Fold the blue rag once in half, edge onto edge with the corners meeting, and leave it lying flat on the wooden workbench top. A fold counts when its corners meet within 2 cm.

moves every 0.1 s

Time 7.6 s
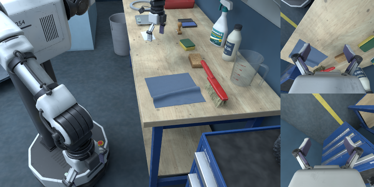C541 R462642321500600500562500578096e409546363 L519630505500600500562500578096e484549570

R498499500 L498499500500500500495
L498499493500498500500
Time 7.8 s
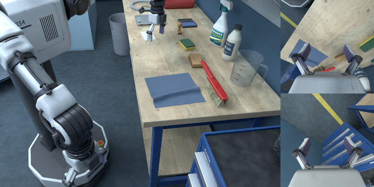C541 R461642321500600500562500578096e408546363 L519630504500600500562500578094e484548570

L498499480500495500486
L498499465500491500500
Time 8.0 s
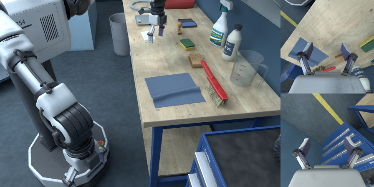C541 R461642321500600500562500578096e408546363 L519630502500600500560500580083e485541564

L498499453500488500490
L498501447500486499500
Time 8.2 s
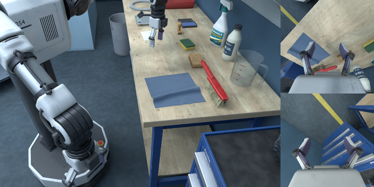C541 R461642321500600500562500578096e409546363 L519630490499600501552499586073e486529547

L498502446499486499491
R499499501 L498503448498486500500
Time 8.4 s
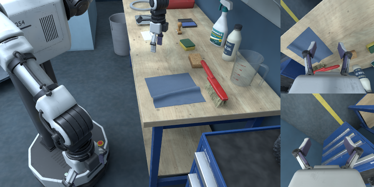C541 R461642321500600500562500578096e409546363 L519631479500600502543498590065e485521528

L498504448498486500491
L499505448498486500500
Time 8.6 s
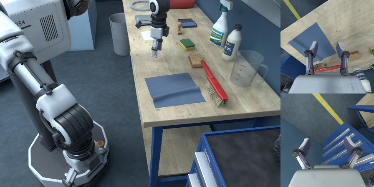C541 R462642321500600500562500578096e409546363 L519632472500600502536499593057e484518512

L499505447498486499491
L498506447498487500500
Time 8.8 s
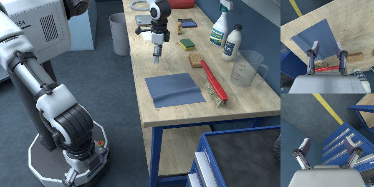C541 R462642321500600500562500578096e409546363 L519633459500600501525499597048e482518497

L498507448499487500490
L498509448498486500500
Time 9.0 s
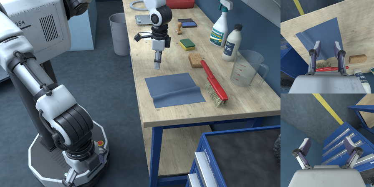C541 R461642321500600500562500578096e409546363 L518635448500600502516498599039e479520484

L498511448498486500496
L499512449498486500500
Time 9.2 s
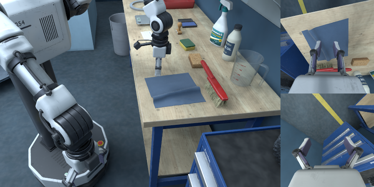C541 R461642321500600500562500578096e409546363 L518637438500600501507499600036e477523473

L499514450499486500500
L499517451499486500500
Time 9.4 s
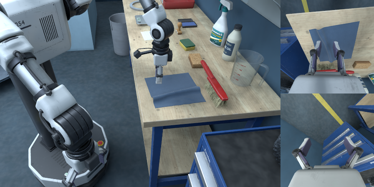C541 R461642321500600500562500578096e409546363 L518640430500600502500498600036e475528464

L498520451498486500500
L499520458498488500500
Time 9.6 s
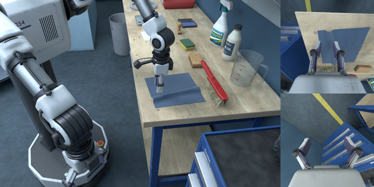C541 R461642321500600500562500578096e409546363 L518645418500600501488499599036e474534457

L499519468498490500500
L499513481499493500500
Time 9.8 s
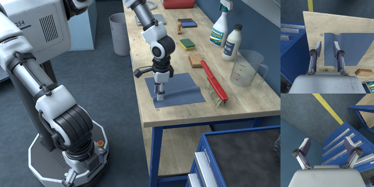C541 R461642321500600500562500578096e408546363 L518648413500600501483499599036e474540452

hold
hold
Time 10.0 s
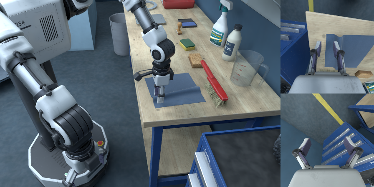C541 R461642321500600500562500578096e408546363 L518649411500600501480499598036e473542450

hold
L500499501
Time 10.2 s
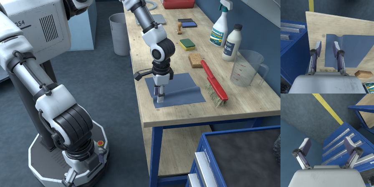C541 R461642321500600500562500578096e408546363 L518649411500600501480499598036e474542450

L500502501
L499514502
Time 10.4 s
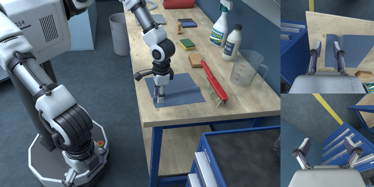C541 R461642321500600500562500578096e408546363 L518650411500600501480499598036e474542450

L499525504
L499531504
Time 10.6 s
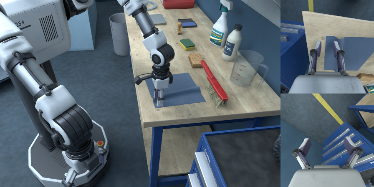C541 R461642321500600500562500578096e408546363 L518656412499600501480499598036e475545450

L499528503
L499521502
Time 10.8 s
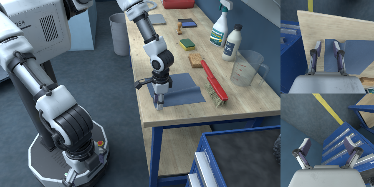C541 R461642321500600500562500578096e408546363 L518662412499600501480499598036e477549449

L499512501
L499505501
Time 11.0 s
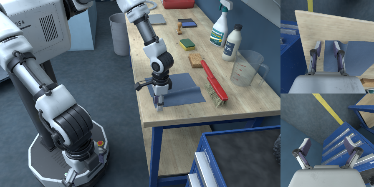C541 R461642321500600500562500578096e408546363 L518663412500600501480499598037e478550448

hold
hold
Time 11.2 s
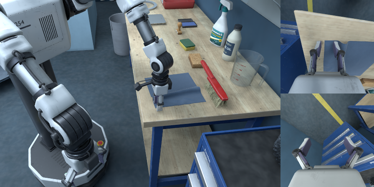C541 R461642321500600500562500578096e409546363 L518663413500600501480499598037e478551448

hold
L499504501499500499487
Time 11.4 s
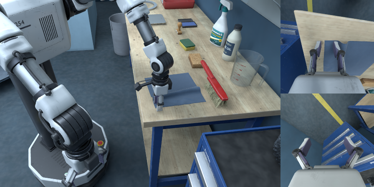C541 R461642321500600500562500578096e409546363 L518663412500600501480499598037e478551448

L498503503
L498502506499500500477
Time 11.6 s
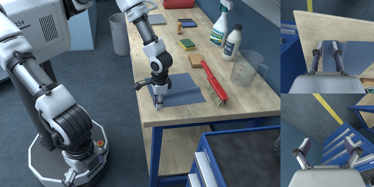C541 R461642321500600500562500578096e409546363 L518663413500600501480499598021e477550448

L498503507
L498502508499500500493
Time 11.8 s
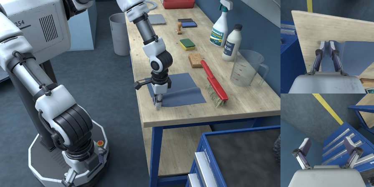C541 R461642321500600500562500578096e409546363 L517663414500600501480499598009e478550449

L498502509499500500494
L498502509
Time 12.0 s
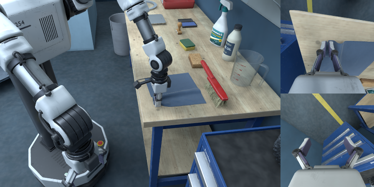C541 R461642321500600500562500578096e409546363 L517663415500600500480500598007e478549450

hold
L498501504
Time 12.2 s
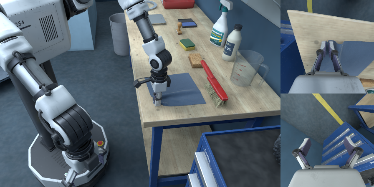C541 R461642321500600500562500578096e409546363 L517663416500600500480500598007e478548450

hold
L499497503
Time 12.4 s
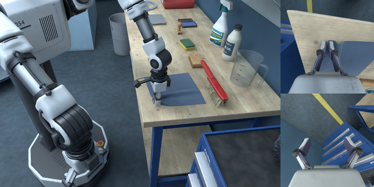C541 R461642321500600500562500578096e409546363 L517663417500600500480500598007e478548450

L498485506
L498471510
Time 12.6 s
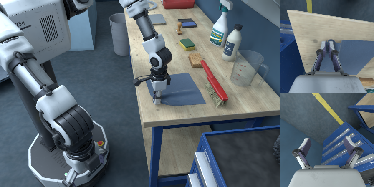C541 R462642321500600500562500578096e409546363 L517659418500600500480500598007e477546451

L495462518
L493463527
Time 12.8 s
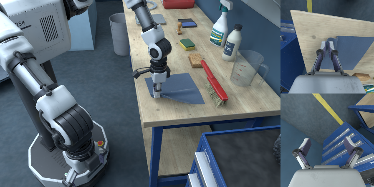C541 R462642321500600500562500578096e408546363 L516654420500600500480500598007e476540454

L491469534
L491475540
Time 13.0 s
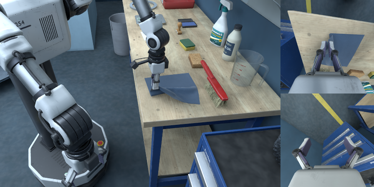C541 R461642321500600500562500578096e408546363 L515647427500600500480500598007e474532459

L491484544
L490493547501500500500
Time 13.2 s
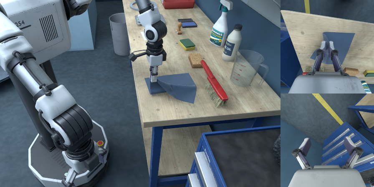C541 R461642321500600500562500578096e408546363 L513643437500600499480501598007e474527466

L489503546
L489511543
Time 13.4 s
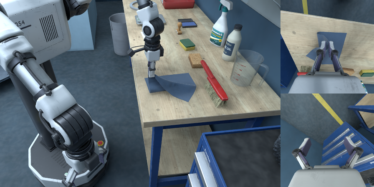C541 R461642321500600500562500578096e409546363 L511644444500600499480501598007e476524473

L491519537
L493525530
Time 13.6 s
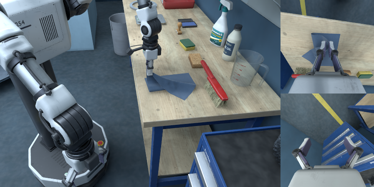C541 R461642321500600500562500578096e409546363 L509648453500600499480501598007e480524478

L494528522
L496527515
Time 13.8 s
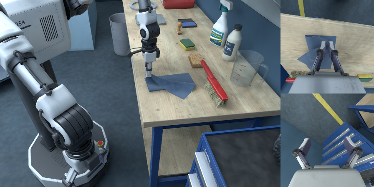C541 R461642321500600500562500578096e409546363 L508653456500600500480500598007e485527481

L497523509
L498518505
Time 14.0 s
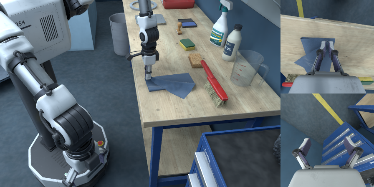C541 R462642321500600500562500578096e409546363 L508659458500600500480500598007e488530481

L498510502
hold
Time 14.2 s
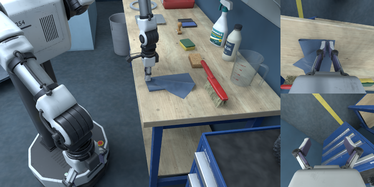C541 R462642321500600500562500578096e409546363 L508661458500600500480500598007e489532480

hold
hold
hold
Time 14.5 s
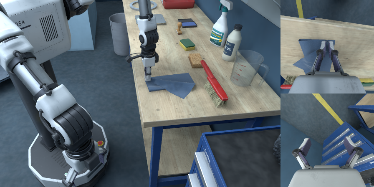C541 R461642321500600500562500578096e409546363 L508661458500600500480500598007e489532479

hold
L499498502
hold
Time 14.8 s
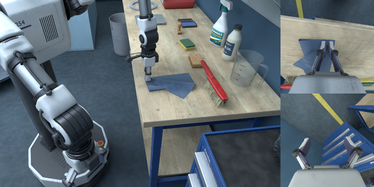C541 R462642321500600500562500578096e409546363 L508660458500600500480500598007e489532480

hold
hold
L498500504
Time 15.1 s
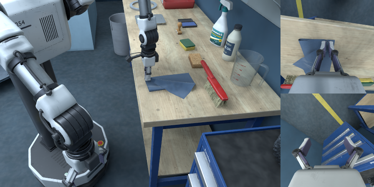C541 R461642321500600500562500578096e409546363 L508660459500600500480500598007e489532480

L498500506500500500528
hold
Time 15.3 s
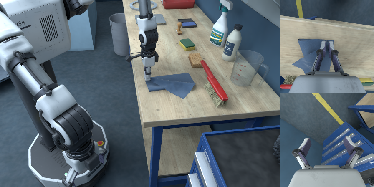C541 R461642321500600500562500578096e409546363 L507660459500600500480500598007e489532481

hold
hold
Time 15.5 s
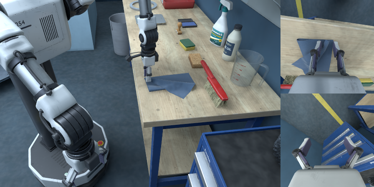C541 R461642321500600500562500578096e409546363 L508660460500600500480500598036e489532481

L499497500
L502485499500503500500
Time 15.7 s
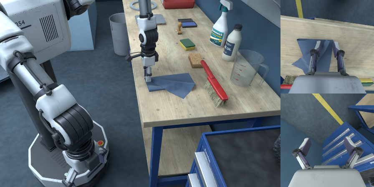C541 R461642321500600500562500578096e409546363 L507660460500600500480500598036e489532481

L507472495500506500500
L517466486500508500500
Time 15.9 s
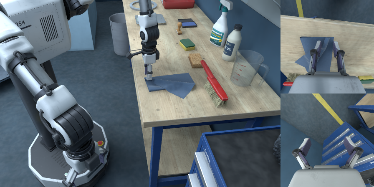C541 R462642321500600500562500578096e409546363 L509655459500600500484500599036e487528483

L528468477500510500500
L538476469500511500500
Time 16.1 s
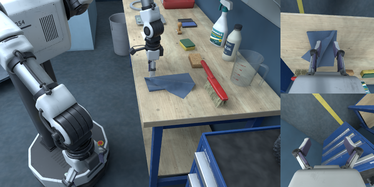C541 R461642321500600500562500578096e409546363 L514649455500600500490500600036e485526482

L543485465500511500500
L544494463500511500500
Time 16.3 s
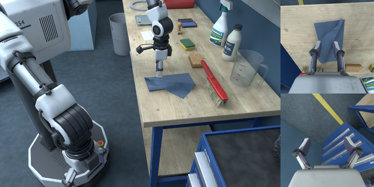C541 R461642321500600500562500578096e409546363 L523645448499600501498499600036e485529479

L544499464499511499500
L544503464499511499500
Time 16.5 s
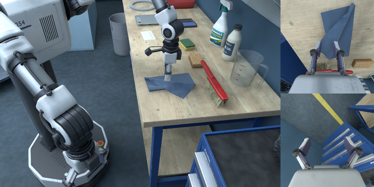C541 R462642321500600500562500578096e409546363 L532645440499600501506499600036e487534474

L543506465499511499500
L535508471500509499500
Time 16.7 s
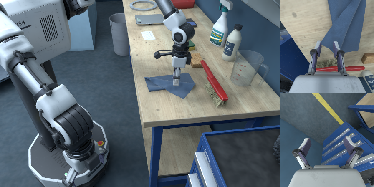C541 R461642321500600500562500578096e408546363 L540646433499600500513500599036e490542469

L527507478500507499500
L515504488
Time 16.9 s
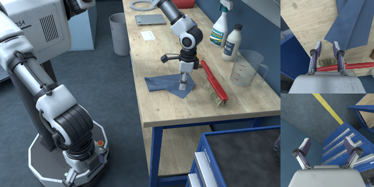C541 R462642321500600500562500578096e408545363 L546647428499600501518499598036e492549466

hold
hold
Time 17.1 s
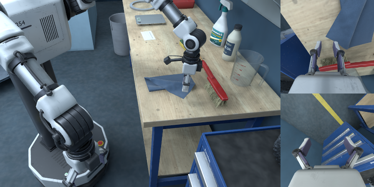C541 R462642321500600500562500578096e408545363 L548648426499600501519499598036e493551466

hold
L499500501
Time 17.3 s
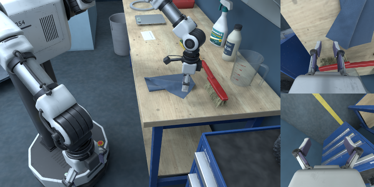C541 R461642321500600500562500578096e408545363 L548648427500600500519500598036e493551466

hold
hold
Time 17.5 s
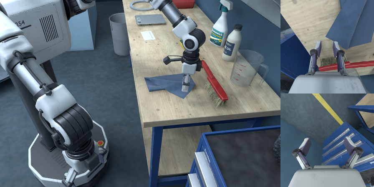C541 R461642321500600500562500578096e408546363 L548648427500600500519500598036e493551466

L499500501
L499500501
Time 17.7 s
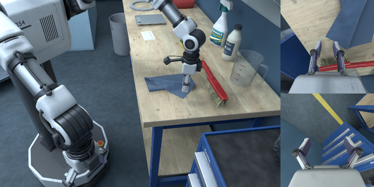C541 R462642321500600500562500578096e408546363 L548648427500600501519500598036e493551466

hold
hold
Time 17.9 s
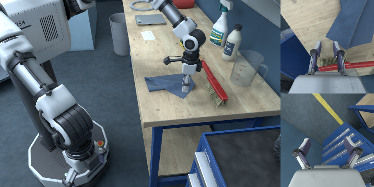C541 R461642321500600500562500578096e408546363 L548648427500600500519500598036e493552466

L498512501
L497526501
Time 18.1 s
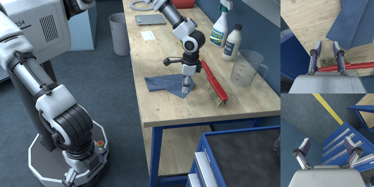C541 R461642321500600500562500578096e408546363 L548649427500600500519500598036e493552465

L497533501
L498530501
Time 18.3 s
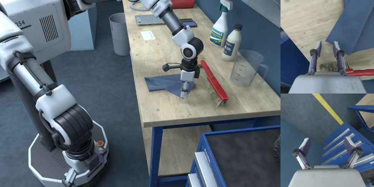C541 R462642321500600500562500578096e408546363 L548658427500600501519499598036e494557464

L499522501
L498513501
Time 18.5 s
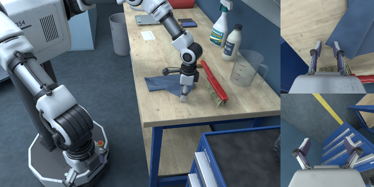C541 R462642321500600500562500578096e408546363 L548662427500600501519499598036e495560463

L498506501
L498503502500501500488
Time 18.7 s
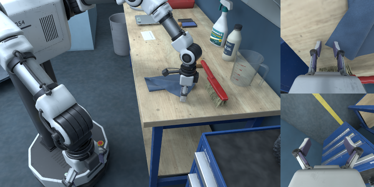C541 R461642321500600500562500578096e408545363 L548663427500600501519499598035e495561463

L499503504
L500503506499500500481
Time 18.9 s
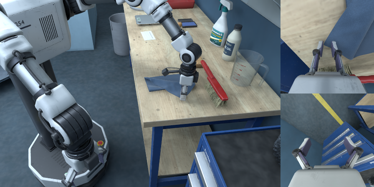C541 R461642321500600500562500578096e409546363 L548663428500600501520499598021e495561463

L500503508
L500503508499500500493
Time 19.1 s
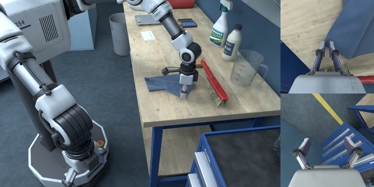C541 R461642321500600500562500578096e409546363 L548663429501600500520500598008e496560464

L500503509500500501494
L500502509
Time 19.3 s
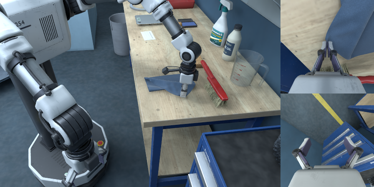C541 R461642321500600500562500578096e409546363 L548663430501600500520500598002e496560465

hold
L499501504
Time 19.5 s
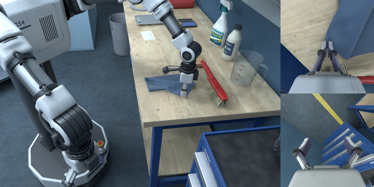C541 R461642321500600500562500578096e408546363 L549663431500600500520500598002e496559466

hold
R499499501 L499498503
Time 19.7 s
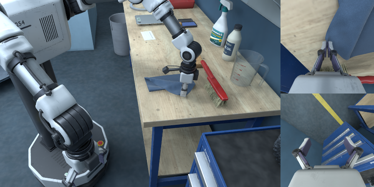C541 R461642321500600500562500578096e408546363 L549663431500600500520500598002e496559466

L500488507500501500500
L502476512500502500500
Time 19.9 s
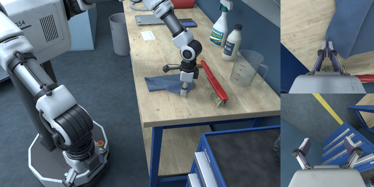C541 R462642321500600500562500578096e408546363 L549660432500600500520500598002e496558467

L504469521500503500500
L506470531500503500500
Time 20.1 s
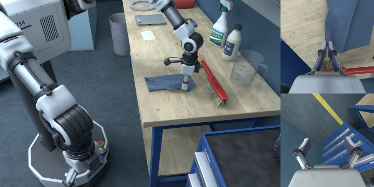C541 R462642321500600500562500578096e408545363 L550656435500600500522500598002e496553471

L509477540500502500500
L511484545500502500500
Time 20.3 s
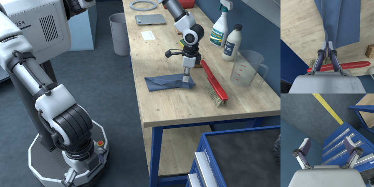C541 R461642321500600500562500578096e408545363 L552650445500600499524500597002e497548477

L512493547501502500500
L512501546501503500500
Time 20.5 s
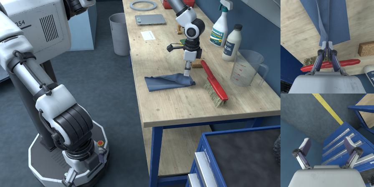C541 R461642321500600500562500578096e408546363 L555649454500600499526500597002e499546485

L511509542501503500500
L508515535
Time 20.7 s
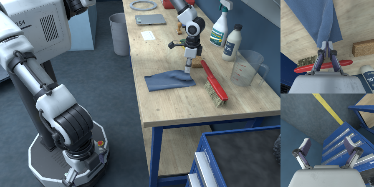C541 R461642321500600500562500578096e408546363 L557651462500600499528501596002e502547491

L505520527501502500500
L503520518
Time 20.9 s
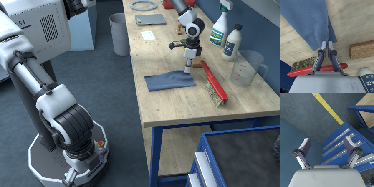C541 R461642321500600500562500578096e408546363 L558656467500600500529501596002e504549495

L501517509501502499500
L500514504
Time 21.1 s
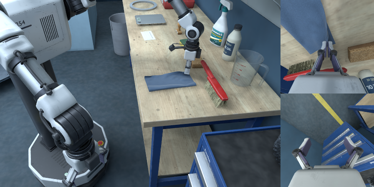C541 R462642321500600500562500578096e408546363 L559659469500600500530500595002e505552496

L499508501
L498502501500500500500
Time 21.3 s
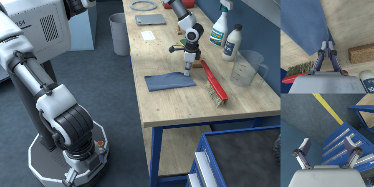C541 R462642321500600500562500578096e408546363 L559661469500600500530500595002e506553495

hold
hold
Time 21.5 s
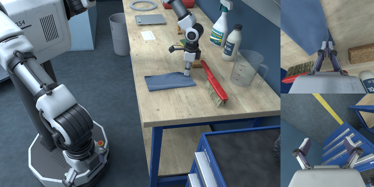C541 R461642321500600500562500578096e408546363 L559661469500600500530500595002e506553496

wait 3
L498498499
L498497499
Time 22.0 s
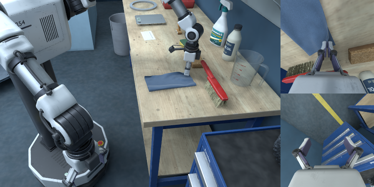C541 R462642321500600500562500578096e408546363 L559661469500600500530500595002e506553496

hold
hold
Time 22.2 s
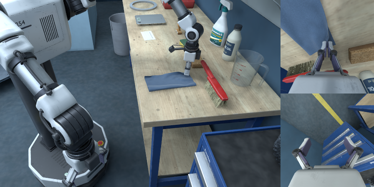C541 R461642321500600500562500578096e408546363 L559660469500600500530500595002e506553496

hold
L498499500500500500533
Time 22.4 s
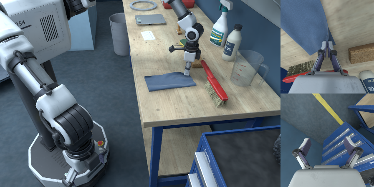C541 R461642321500600500562500578096e408546363 L559660469500600500530500595002e506553496

hold
hold
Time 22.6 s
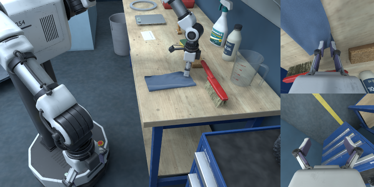C541 R462642321500600500562500578096e408546363 L559660469500600500530500595030e506553495

hold
hold
hold
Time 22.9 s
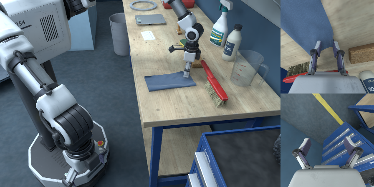C541 R461642321500600500562500578096e408546363 L559660469500600500530500595035e506553495

L498493501
L498480502
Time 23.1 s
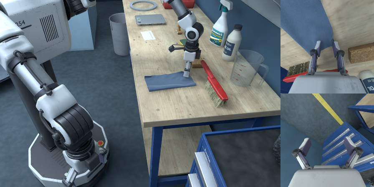C541 R462642321500600500562500578096e408546363 L559659469500600500530500595036e505552496

L498466505
L497454510
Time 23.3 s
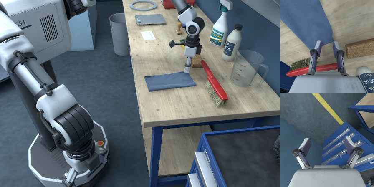C541 R462642321500600500562500578096e408546363 L558652470500600500530500595036e504548498

L495449517
L494450525
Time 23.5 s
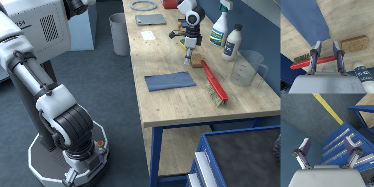C541 R461642321500600500562500578096e408546363 L558641473500600500530500595036e502542503

L494456529
L495465528
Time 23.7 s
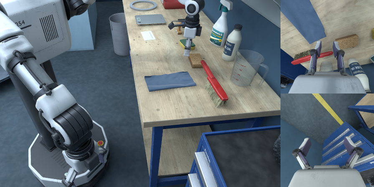C541 R461642321500600500562500578096e408546363 L557633479500600499530501595036e499537511

L495476521
L497488511
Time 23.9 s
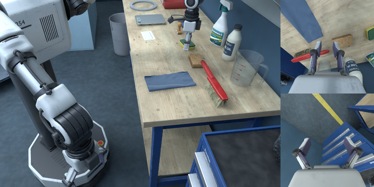C541 R461642321500600500562500578096e408546363 L556629483500600499530501595036e497534517

L497496504
hold
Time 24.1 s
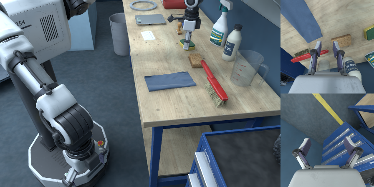C541 R462642321500600500562500578096e408546363 L556629483500600500530500595036e497534518

L498499500
hold
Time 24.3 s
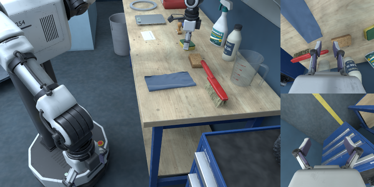C541 R462642321500600500562500578096e408546363 L556629483500600500530500595036e497534518

hold
hold
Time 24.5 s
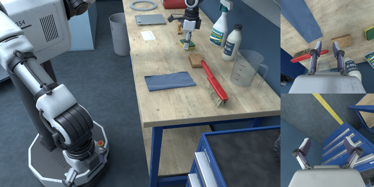C541 R462642321500600500562500578096e408546363 L556629483500600500530500595036e497534518

L498499501
hold
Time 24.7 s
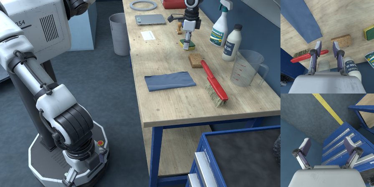C541 R462642321500600500562500578096e408546363 L556629484500600500530500595036e497534518

hold
hold
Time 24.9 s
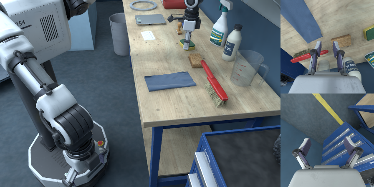C541 R462642321500600500562500578096e408546363 L556629484500600500530500595036e497534518

L498498500
hold
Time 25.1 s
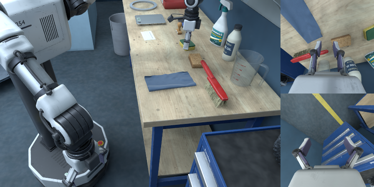C541 R461642321500600500562500578096e408546363 L556629484500600500530500595036e497534518

done
